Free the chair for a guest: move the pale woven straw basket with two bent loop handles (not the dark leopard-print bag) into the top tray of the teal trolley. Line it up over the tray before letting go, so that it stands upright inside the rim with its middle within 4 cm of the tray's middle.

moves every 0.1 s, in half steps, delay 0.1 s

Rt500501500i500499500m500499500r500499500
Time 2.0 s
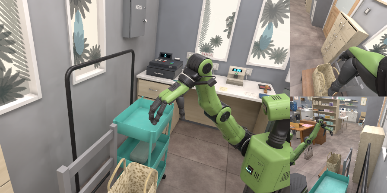C524 R526589407500600500407500463096t515488623i521606624m504606625r487607622e585597444

R496504501t500509501i500491501m500491500r500491500
R490508503499504498500t500512501i500487501m500488500r500488500
R476520505495508496500t500515501i500486501m500488500r500488500
R463530510493512493500t500513500i500488500m500488500r500488500
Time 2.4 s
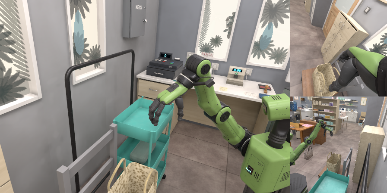C524 R524591407501600499406500465082t515498624i521594625m504596625r488596622e585597444

R444548515490516490500t500512500i500489500m500488500r500488500
R435558519487520489500t500506500i500497500m500489500r500490500
R426568521486524490500t500505500i500496500m500495500r500495500
R422574521486526490500t500504500m500499500r500497500
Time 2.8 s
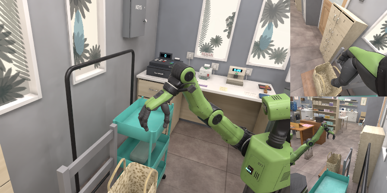C524 R513601410507599491403505477057t515511624i521584626m504582625r488583622e578603446

R423576523486526490500t501518498i500489499m500497499
R425576526486526490500t500506500i500497500
R427578525487526492500t500496500i500501500m500499500
R430580526485528493500
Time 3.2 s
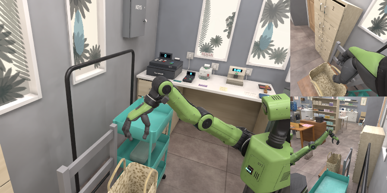C524 R497617415511597479401510495041t516522624i521577625m504579625r488581622e571611450

R433582526485528493500
R435580527487528495500i500501500
R447570523488524497500
R457558519492520499500
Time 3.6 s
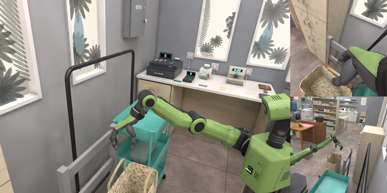C524 R483634420510594467402516514051t515513624i521580625m504580625r488581622e565619454

R468544513493514500500
R480528510496510501500
R490514507497506500500
R497506502
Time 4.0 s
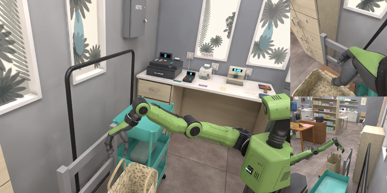C524 R477643422507592462404517522052t515513624i521580625m504580625r488581622e562626456

hold
hold
R500502500t500501500i500499500m500499500r500499500
R502508499t500505500i500495500m500495500r500495500
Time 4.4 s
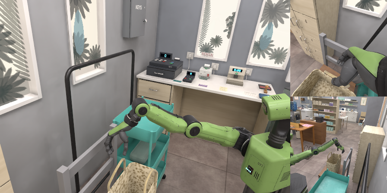C524 R477643422507592461404517523052t515513624i521580625m504580625r488581622e561626456

R500516497500500497500
R501532494503500493500t500505500i500495500m500495500r500495500
R503544493503498490500t500504500i500495500m500495500r500495500
R506558491503498488500t500504500i500495500m500495500r500495500
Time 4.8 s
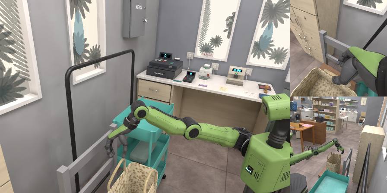C524 R478648422510592462405520523041t515519624i521574625m504574625r488575622e561628455

R506560488503498488500t500503500i500495500m500495500r500495500
R508558484505498489500t500504500i500495500m500495500r500495500e496540488
R508550484504498492500t500504500i500495500m500495500r500495500e493548487
R507538485t500504500i500495500m500495500r500495500e492536489
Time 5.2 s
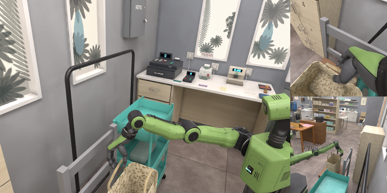C524 R479660419518592466406527522030t515523624i521568625m504568625r488568622e560632454

R505520489500500497500t500504500i500495500m500495500r500495500e498516494
R504508495t499504500i500495500m500495500r500495500
R502502499t499504500i500494500m500495500r500495500
Rt500504500i500494500m500495500r500495500
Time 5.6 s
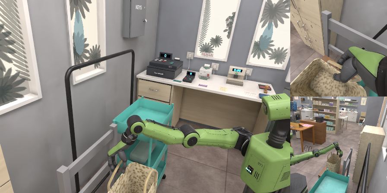C524 R480664417520592466407529522019t515528624i521561626m504561625r488562622e559637452

Rt500505500i500494500m500495500r500494500
Rt500505500i500499500m500495500r500494500
Rt500505500m500495500r500494500
Rt500505500m500495500r500495500
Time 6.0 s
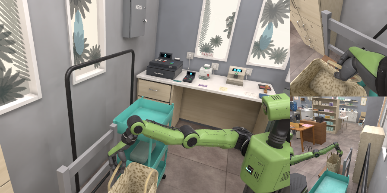C524 R480664418520592466407529522008t515533624i521558626m504555625r488555622e559638452

Rt500505500m500496500
Rt500505500
Rt500505500
Ri500497499r500499500
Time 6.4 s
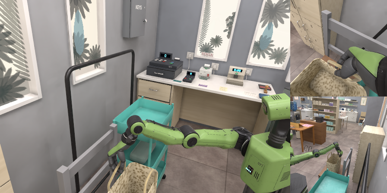C524 R480664418520592466407529522001t515539624i521559626m504551625r488551622e559638452

Rt500504498i500495498m500499499r500497500
Rt501508496i500492497m500497498
Rt501513494i499490497m500495498
Rt501510496i499493498m500496499
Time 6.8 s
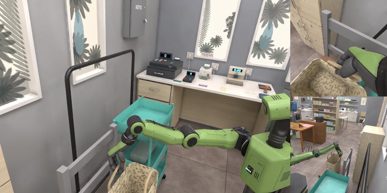C524 R480664417520592466407529522000t516545622i521555625m504549624r488548622e559638452

Rt500503499i499496499m500499500
Rt500502500
Ri500496499
R502496499t500503499
Rt500504499m500498500r500499500
Rm500498499
R500498500
Ri500495498
R504496499
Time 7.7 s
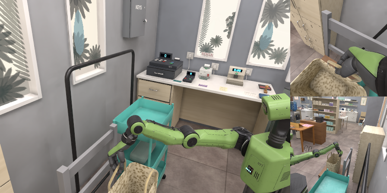C524 R480664417520592466407529522000t515544623i521556625m504548625r488547622e559638452

R509494496500500497500
R523488488502498496500t500505498
R542480483501496494500
R559478475503496493500m501498499
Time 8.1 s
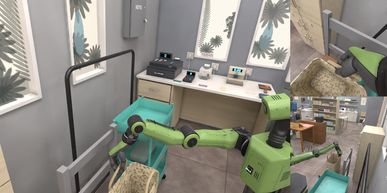C524 R482663416522592467407530522000t516544623i521555625m504548625r488547622e559640451

R569478470503494488500t500507497i499493498
R572478466508492480500t500509497m500497499
R567478469512492472500t500510496i499492497
R554472476511494475500t501512495i500491497m500496498
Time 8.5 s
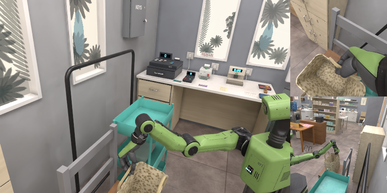C524 R496659411531590470409537519000t516544623i521555625m504548625r488547622e560646446

R539466482508496484500t501514494i500490496
R521454492502498496500
R510446500499498506500t501512495
R504448502497500510500
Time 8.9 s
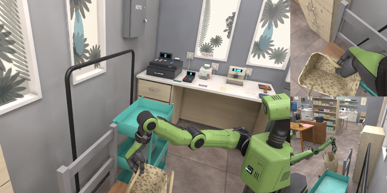C524 R504652407542587476414547519000t515545623i521554625m504547624r488547622e564632443

R502456503496500508500t502512495r501497498
R501468502
R501480502r500498499
R501490502500500500500
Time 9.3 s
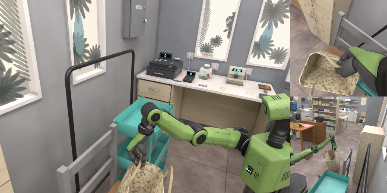C524 R505644407538589475412543518000t516546623i521555625m504547624r488545621e565627444

R500496500
hold
hold
hold
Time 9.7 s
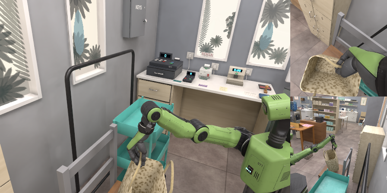C524 R505643408538589475412543519000t516546622i521555625m504547624r488545621e566624444

R500494500
R501488502e500492500
R503478500e497488500
R500474500e500480500
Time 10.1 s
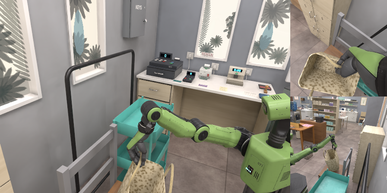C524 R505642408538589475412543519000t516546622i521555625m504547624r488545621e566623444

R500468500e500470500
R501462502e501464502
R501454502e501456502
R500450500e504446502
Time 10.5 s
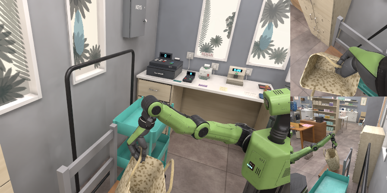C524 R505636408538589475412543518000t516546622i521555625m504547624r488545621e566618444

R500442500e507434503
R502438499e512422503
R502440499e510432503
R500446500e504444502
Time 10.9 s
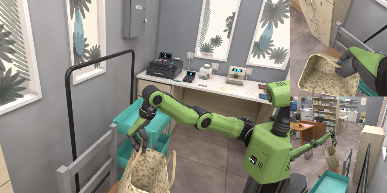C524 R505625408538589475412543519000t516546622i521555625m504547624r488545621e567605445

R498450501e503448500
R500450500e501452502
R502450499e500456500
R502452499e500456500
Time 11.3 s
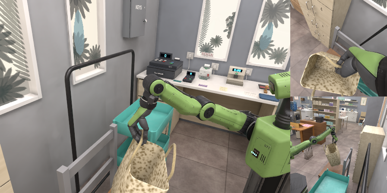C524 R505614408538589475412543519000t516546622i521555625m504547624r488545621e568594445

R500452500e500454500
R500450500e501452502
R500448500e501450502
R500448500e501448502
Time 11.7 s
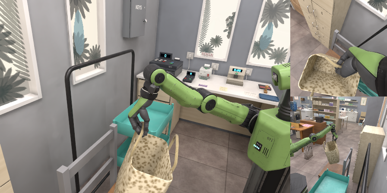C524 R505605407538589475412543519000t516546622i521555625m504547624r488545621e568584445

R501446502e503448500
R501448502e503448500
R500452500e500456500
R500452500e500456500
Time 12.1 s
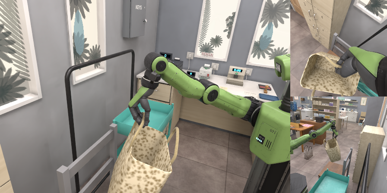C524 R505594408538589475412543519000t516546622i521555625m504547624r488545621e568574445

R500450500e501452502
R503446500i499489496e503448500
R503448500e503450500
R500450500e501452502
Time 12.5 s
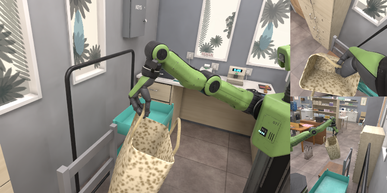C524 R505584408538589475412543519000t516546622i521555625m504547624r488545621e568564445

R500450500e500454500
R500450500e500454500
R500448500e503450500
R500448500e504446502
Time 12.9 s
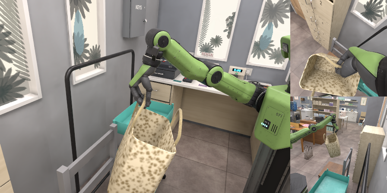C524 R505574408538589475412543519000t516546622i521555625m504547624r488545621e568554445

R502446499e503448500
R503450500e501452502
R500452500e500456500
R500452500e500456500
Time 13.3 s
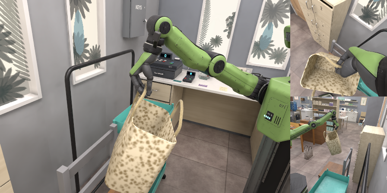C524 R505564407538589475412543519000t516546622i521555625m504547624r488545621e568544445

R500450500e500454500
R503448500e501450502
R503450500e500454500
R500454500e496466498
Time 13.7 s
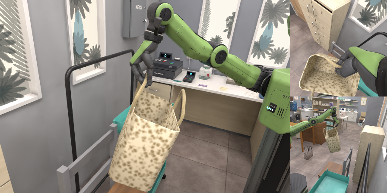C524 R505555408538589475412543519000t516546622i521555625m504547624r488545621e568534445

R500462500e490482497
R500470500r500501500e493484497
R501478502e499490498
R503484500
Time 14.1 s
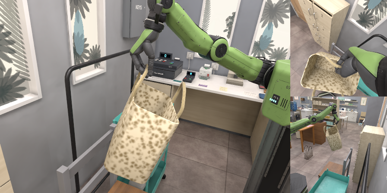C524 R505547407538589475412543518000t516546622i521555625m504547624r488545621e566529444

hold
R503492500
hold
hold
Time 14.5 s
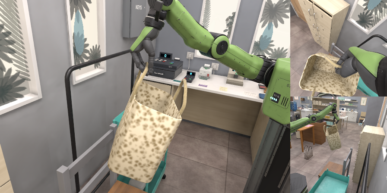C524 R505545407538589475412543519000t516546622i521555625m504547624r488546621e566527444

hold
R500498503
R497500507501498502500
R492506513501496502500
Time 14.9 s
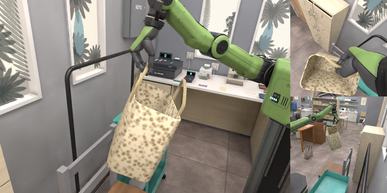C524 R505545408538589475412543519000t516546622i521555625m504547624r488546621e566527445

R487510519500494503500
R481516528501492502500
R478520535502490503500
R477522546502488503500
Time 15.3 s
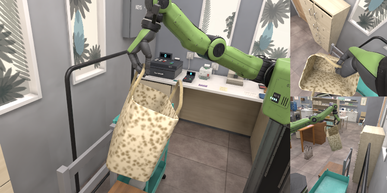C524 R502548411538590477411542515000t516546622i521555625m504547624r488546621e565529446

R474526556502488503500
R473524569504488502500
R475520582506488501500
R475514596506490501500
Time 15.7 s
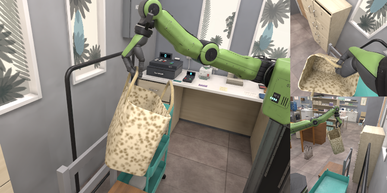C524 R496554423538591483409540508000t516546622i521555625m504547624r488547621e560536452

R478506607506492501500
R480500613504494502500
R483496613505496504500
R488494614
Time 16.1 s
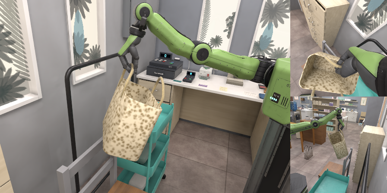C524 R491556445539591488408540504000t516546622i521555625m504547624r488547621e557538463

R491494615505500504500
R494494612
R497498613504502502500
R503498614504504502500
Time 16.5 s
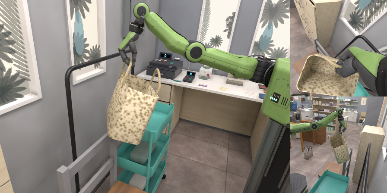C524 R488556469537592491407537504000t516546622i521555625m504547624r488547621e556538476

R507498613502506503500
R511498612502508503500
R514500613503508500500
R521504613503508500500
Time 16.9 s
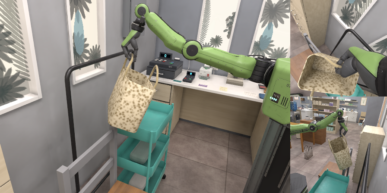C524 R489556493535593490407536508000t516546622i521555625m504547624r488547621e556539489

R525508610502510499500
R531512608500512497500
R534514609499512496500
R540516607498514494500
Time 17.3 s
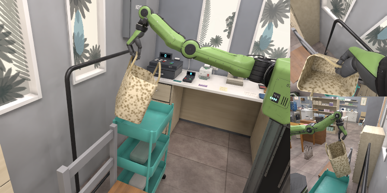C524 R493558517535593488408537515000t516546622i521555625m504547624r488547621e559540502

R544516603495514493500
R548516594493514493500
R549512586491514494500
R547506572489514495500
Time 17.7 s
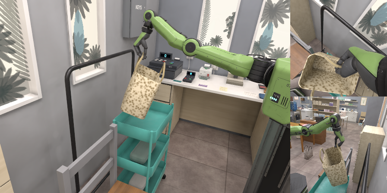C524 R502563539538590481412542523000t516546622i521555625m504547624r488547621e564540515

R546504561490514497500i499488495
R540502550489512498500r500499500
R537500542489510498500
R530500532490508500500
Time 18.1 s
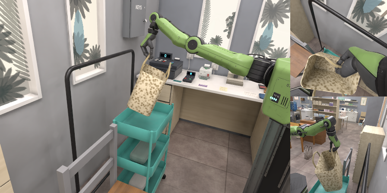C524 R512564552538587470416546528000t516546622i522555625m504547624r488546621e570539524

R525500524493506500500r500499500
R516498516496504501500
R511498509497502500500
R507498503
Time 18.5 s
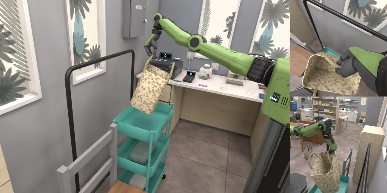C524 R517565558537585463417548529000t516546622i522555625m504547624r488545621e573537529

hold
R502496499
hold
hold
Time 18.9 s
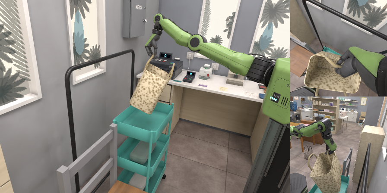C524 R517565559537585462417549529000t516546622i522555625m504547624r488545621e574537529

hold
R502500499
R504506499499502496500
R509522499500504490500
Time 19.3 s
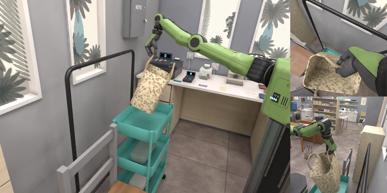C524 R518565559537585462418549529000t516546622i522555625m504547624r488545621e574537529

R512540499500508483500
R514564500503512476500
R516582501503516470500
R518596502510516469500
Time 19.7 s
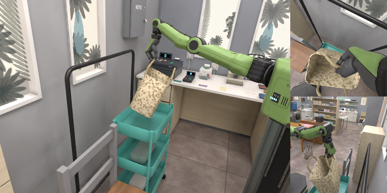C524 R520574559545580460426558533000t516546622i522555625m504547624r487545621e573541529

R518602502514512468500
R514600500516506471500
R509590499518502477500
R506572498516500484500
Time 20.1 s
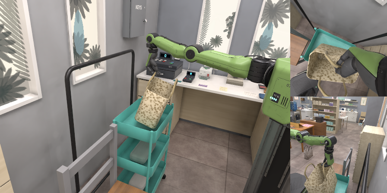C524 R524595559559571462444570545000t516546622i522555625m504547624r487546621e570552528

R504554499512500489500
R499536498509500496500i498491497
R488520501507498503500m501498499r500503499
R469508505509496513500
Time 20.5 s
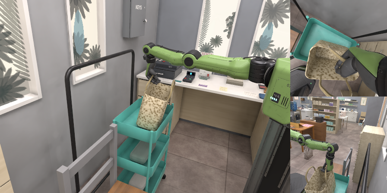C524 R525608559565569468451570551000t516546622i522554625m504547624r488545621e568559525

R454502508512496523500r500503500
R448498510513496525500m500498498
R451496511512496523500
R453498509512496523500t500504499i500495498m500500499r500501500
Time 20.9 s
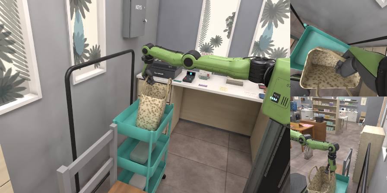C524 R516610561556579475441559554000t515546622i521554625m504548624r488549621e567559524

R454498508512496521500t500498501i500498500m500502501r500502501
R456498507514494520500t500498500i500499499
R457500509514494520500i500498499m500499501
R457498509514496520500r500499500
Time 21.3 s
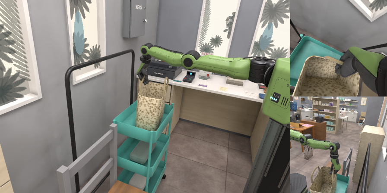C524 R507610563545588484431545557000t516545623i521555626m504549625r488551622e566559523

R459498507516496518500m500501500r500499500
R461500508514496517500m500500499
R465500506512496516500r500499500
R476500505507496510500m500499500
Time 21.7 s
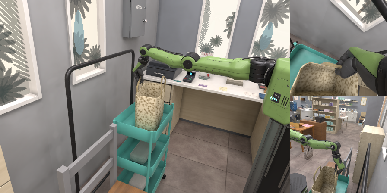C524 R498610565533594495424530558000t516543623i521555625m504548625r488550622e566562521

hold
Rt499501500i500498499
Rr500499500
R499500498
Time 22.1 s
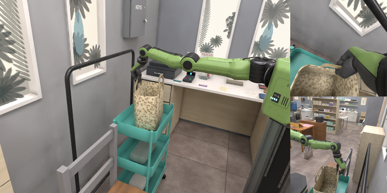C524 R495610566529596499422524558000t515543623i521554625m504547625r487549622e565562521

hold
hold
R500500500r500499500
hold
R500502500t500504499i500497499
Rt501507498i499495498m500498499r500498499
Rt500505499i499496499m500499499
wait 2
Rt500502499i500498499m500502500r500503501
R500498500t500488501i501511501m500510501r498516503
R497496500501500502500t500472502i500518501m499527502r499526502
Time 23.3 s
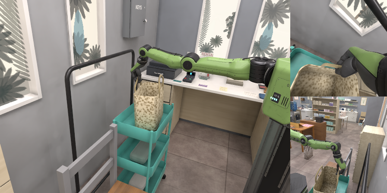C524 R495610566529596499422524557000t515544623i521554625m504548624r487547621e565562521

R497494500t500469501i500522500m500530501r500531500
R497492500t500474499i500519499r501520498
R499490498t501483498m501511499r501511498
R497486500501500502500t501490498r501504499
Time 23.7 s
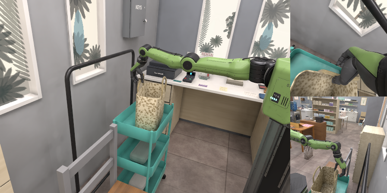C524 R494609566528596499422524558050t515512625i521577626m504578626r487579623e565562521

R497486500t500501500
R497484500500500503500t499506501m500501500
R494480499501500504500
R493474500501498504500
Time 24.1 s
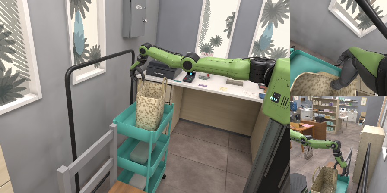C524 R493606566527596500421522558060t515507624i521583625m504582625r487583622e565562521

R493468500502498506500
R492458499500498507500
R492446499501498509500
R494432499500498510500
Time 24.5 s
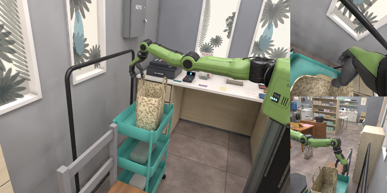C524 R492600566523597501420518557057t515510624i521583625m504583625r488583622e565560521

R496422498501496512500
R499414498499496513500
R502410499500496514500
R503414500500496514500
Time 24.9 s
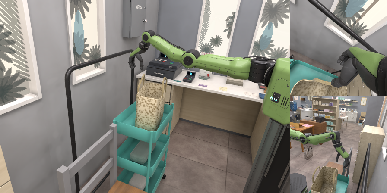C524 R490584566514599501417511555057t515510624i521583625m504583625r488583622e566556522

R502426499499496513500
R502446499500496510500
R502464499500498507500
R500482500
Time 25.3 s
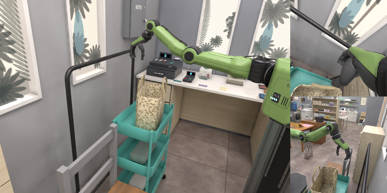C524 R490568566505600502415503552057t515510624i521583625m504583625r488583622e566552522

R500494500
hold
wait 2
R503508500500498497500t500503500i500498500m500498500r500498500
R504518502503496493500t501505500i500497500
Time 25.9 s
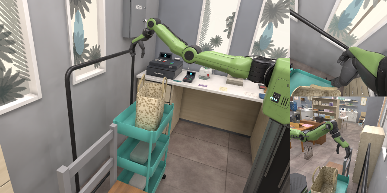C524 R490566566503600502415502552057t515510624i521583625m504583625r488583622e566551523

R508534504503492488500t500503500i500498500r500498500
R511550505504488482500t500505500i500497500m500498500
R513566505505484477500t500499500i500500501m500499500
R517574507507482475500t500499500
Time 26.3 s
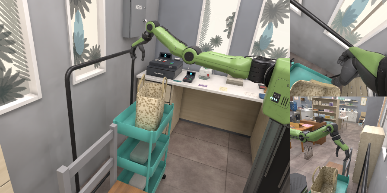C524 R492573567512599504412508548051t515514624i521580625m504581625r488581622e566552523

R517568507507482475500i500501500
R519558506505484479500
R514540502502490486500
R510524503501494492500
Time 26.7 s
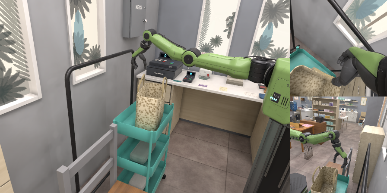C524 R496587569528595511410522537051t515514624i521580626m504580625r488581622e566556523

R504510499
hold
R502500499500500500500
hold
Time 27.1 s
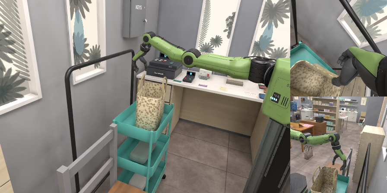C524 R497590569531594513410525535051t515514624i521580625m504580625r488581622e566556523

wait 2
R502506499499500498500t500505500i500495500m500495500r500495500
R502514499500500497500
R504528499501502494500t500505500i500495500m500495500r500495500
R507540503500502493500t500504500i500495500m500495500r500495500
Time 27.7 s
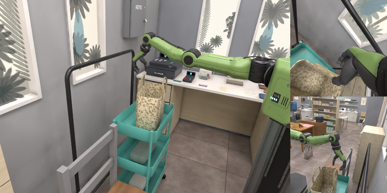C524 R498592569532594512410526534044t515517624i521577625m504576625r488577622e566557523

R512550503499502491500t500504500i500495500m500495500r500495500
R516554506497502490500t500504500i500495500m500495500r500495500
R519550506497502490500t500504500i500495500m500495500r500495500
R518542504497502490500t500504500i500495500m500495500r500495500
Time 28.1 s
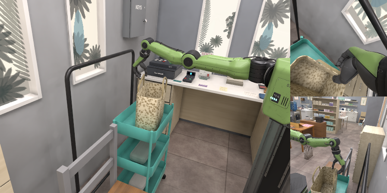C524 R500602570539592511412533536034t515522624i521571625m504570625r488571622e566559523

R514530502t500505500i500495500m500495500r500495500
R508518501499502496500t500505500i500495500m500495500r500495500
R506508501t500505500i500495500m500495500r500495500
Rt500505500i500495500m500495500r500494500
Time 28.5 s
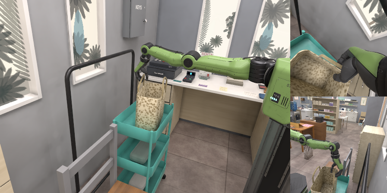C524 R504609571543590509415538536022t515527625i521564625m504564625r488565622e567560523

Rt500505500i500495500m500495500r500494500
Rt500505500i500494500m500495500r500494500
Rt500505500i500494500m500495500r500494500
Rt500505500i500494500m500494500r500494500
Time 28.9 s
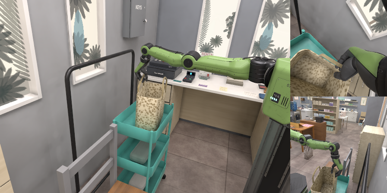C524 R504609571544589509415538537010t515533625i521558626m504558626r488558622e567560523

R499498498t500505500i500494500m500494500r500495500
Rt500505500
Rt500505500
Rt500504499i500497499m500499499
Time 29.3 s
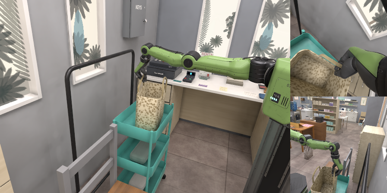C524 R504609571544589509415538537000t515539625i521552626m504551626r488551622e567560523

Rt500508496i499492497m500497498r500496500
Rt501508497
Rt500504499i499495499m500498500
R502498499497500500500
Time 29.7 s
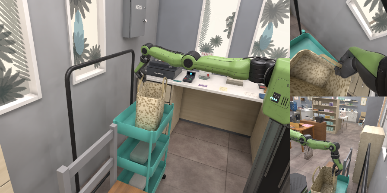C524 R504609571544589509415538537000t515541624i521550625m504549625r487548622e567560523

R505494497
R514488495494502495500
R527482490489506491500
R542478487482508486500
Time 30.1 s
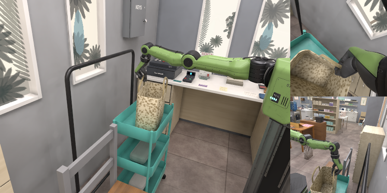C524 R505608570545589507416540536000t514540625i521550625m504549625r488547622e567559524

R556476482478508479500t502511496i500493497m500497498
R560470481476506477500t502517494i499489496m500496498
R559462483476506477500t502518493m500495498
R550456484478506484500i498489495e509480513
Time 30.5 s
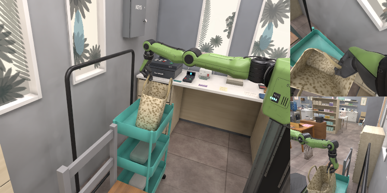C524 R516603566557582491424556533000t515541624i521549625m504548625r488547622e568555526

R536450484481506491500
R520454483485508496500i499487495
R503460480492510499500t503515494e500486500
R495476476497512500500i500485494e497504495
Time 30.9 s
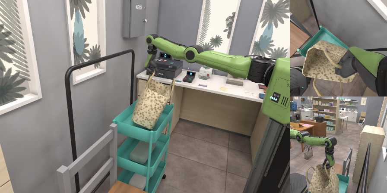C524 R523594563562575478430566528000t514542624i520551626m504547625r488547622e570550528

R490488475499514498500
R488492477499516498500r501497498e494500492
R492498479500514497500t502515494
R496498483502510499500r500498499
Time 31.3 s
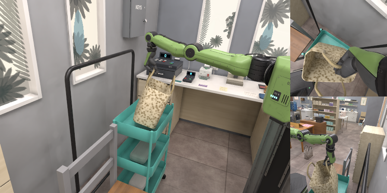C524 R521591558560574470434567534000t515543624i524549625m504547625r488546622e569549527

R494494492500506500500
hold
hold
R502498499
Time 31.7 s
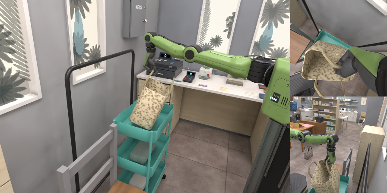C524 R520591556559574468436567538000t515542624i524549625m504547625r488545621e568550526

Rt502515494
Ri496486494
hold
hold
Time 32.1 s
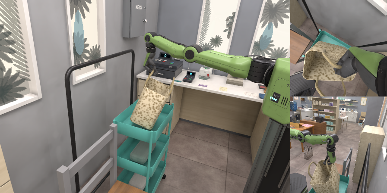C524 R520592556559574468436567538000t515542624i523550625m504547625r488545621e568550526

R500498500500502500500t504515495
R501502502502504499500i500486494
R502514503505510497500
R502526506507512495500t504516494
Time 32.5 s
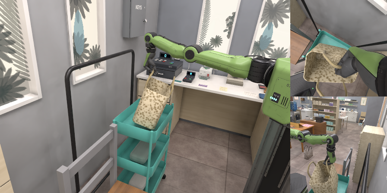C524 R520592556559574467437567539000t514542624i519550625m504547625r488545621e568551526

R503536505510512493500
R503544505511510492500
R504546502511506492500
R504544499509500491500i501487495
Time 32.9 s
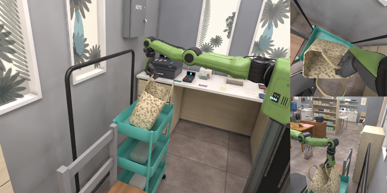C524 R521600557560573467444568548000t513541624i519549625m504547625r488545621e568555525

R504540499507498493500t505518493
R503534500505498494500t502507498i501499500m500502500r500506501
R501520502
R500504500t502507498i500498499
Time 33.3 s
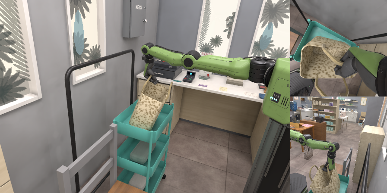C524 R522608557564571471448568551000t514541624i521549625m504547625r488546621e567560524

Rt503517494i499488495m501495498r500499499
hold
Rr500499499
R500500500
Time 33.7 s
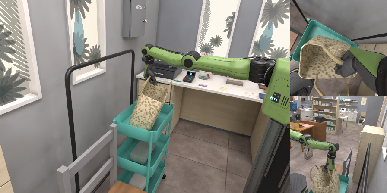C524 R522609557564571471448568552000t514543624i521550626m504548625r488549621e567560524

Rt503516493m500495497
R497500500501500502500
R490500503503498505500
R475500506505494511500i499487495
R464498508508490519500t502506498i499495498m500500499r500501501e497498495
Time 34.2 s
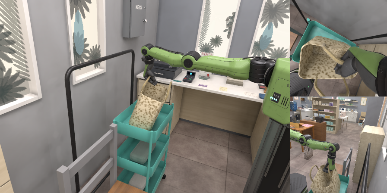C524 R521609558564572472447567552000t514544624i521550626m504548625r488549620e567560524

R460500509510490520500r500502501
R461502508511490519500t501502499i499499499m500501500
R460498509510490517500t502509497i499495498m500499499r499500500
R463500510510490517500t502513496i499494498m500498499r500499500
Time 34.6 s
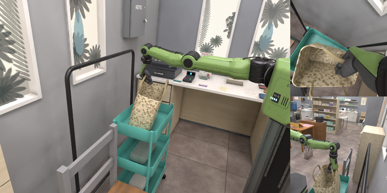C524 R513610560555581482435556552000t514542624i521549625m504549625r488551621e566560522

R463498510511490519500
R460498509511492519500t503511496
R460500509511492519500t502506498i500496498m501499499
R460500509511492519500t502500499i501499499m500501500r500501500
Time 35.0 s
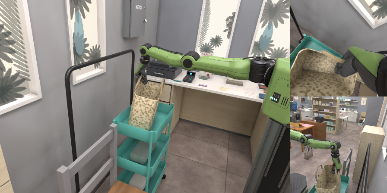C524 R504610562546589492425543550000t513543624i520550626m504549625r488550621e565560521

R458498510513492518500
R458498510514492520500t501502499e497506495
R469500508510494515500t501504499i500499500m500497500
R482500503506496508500i500497499m501496500
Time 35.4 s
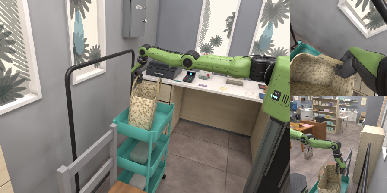C524 R495610565534594502417528549000t513540624i521549625m504550625r488551621e565559520

R491496501
hold
Rm500498499
hold
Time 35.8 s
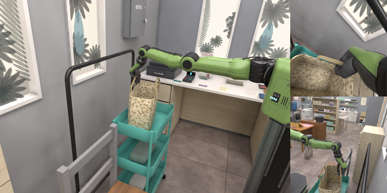C524 R493610565530595505416524548000t514540624i522549625m504548626r488551621e565561520

hold
hold
hold
hold
hold
hold
hold
hold
Ri500497499
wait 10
Ri499497499
hold
hold
hold
hold
hold
hold
Rt501502499i500499500m500501500r500502500
R500496500t501490501i501512503m499513502r499513502
R499494498t501475501i501527502m499530503r499524501
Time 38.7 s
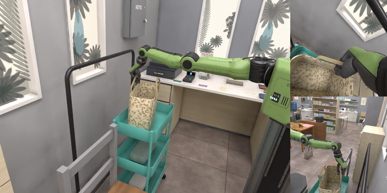C524 R493610565530595505416524548000t514540624i522549625m504548626r488551621e565561520

R497492500500500503500t500471500i500530501m500531499r500526500
R497490500i498523498m501521498r500517499
R498488501i498512497m501509497r501513498
R499488498501498502500t501498500i499504498r500505499
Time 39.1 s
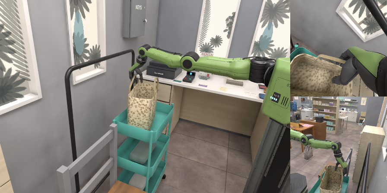C524 R492609565529596505415523548051t514513625i522579627m504580626r487579622e565560520

R496488498
R496484498501500502500t501500500
R496480498501500504500
R493474497501500504500
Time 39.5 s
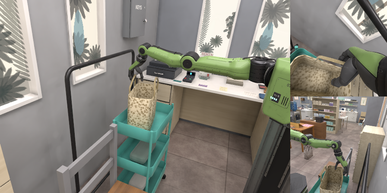C524 R492606565528596506415522547057t515511624i521583625m504583625r487584621e565560520

R493468497502498506500
R490458497502498506500
R493446497501498509500r500499500
R493432497500498510500
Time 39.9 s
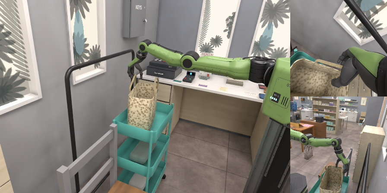C524 R490600565524597507414519547057t515511624i521583625m504583625r487585621e565559520

R496422498501496512500
R499412498499496513500
R502410499499496513500
R502414499499496513500
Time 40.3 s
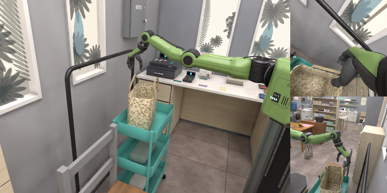C524 R488584564516598507411511545057t515511624i521583625m504583625r487584621e565555520

R503426498499496513500
R502446499500498510500
R502464499500498507500
hold
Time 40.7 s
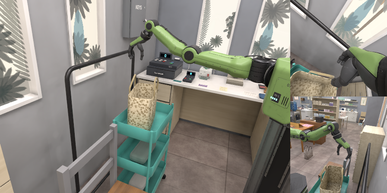C524 R489568564507599507410503543057t515511624i521583625m504583625r487584621e566551521

R500494500
R500500500
hold
hold
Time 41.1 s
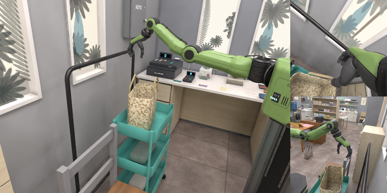C524 R488566564506600507409502542057t515511624i521583625m504583625r487584621e566550521

hold
hold
hold
hold
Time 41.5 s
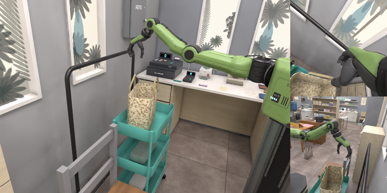C524 R489566564506600507409502542057t515511624i521583625m504583625r487584621e566550521

hold
hold
hold
hold
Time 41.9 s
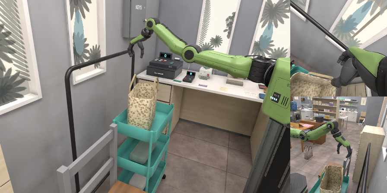C524 R489566564506600507409502542057t515511624i521583625m504583625r487584621e566550521

done
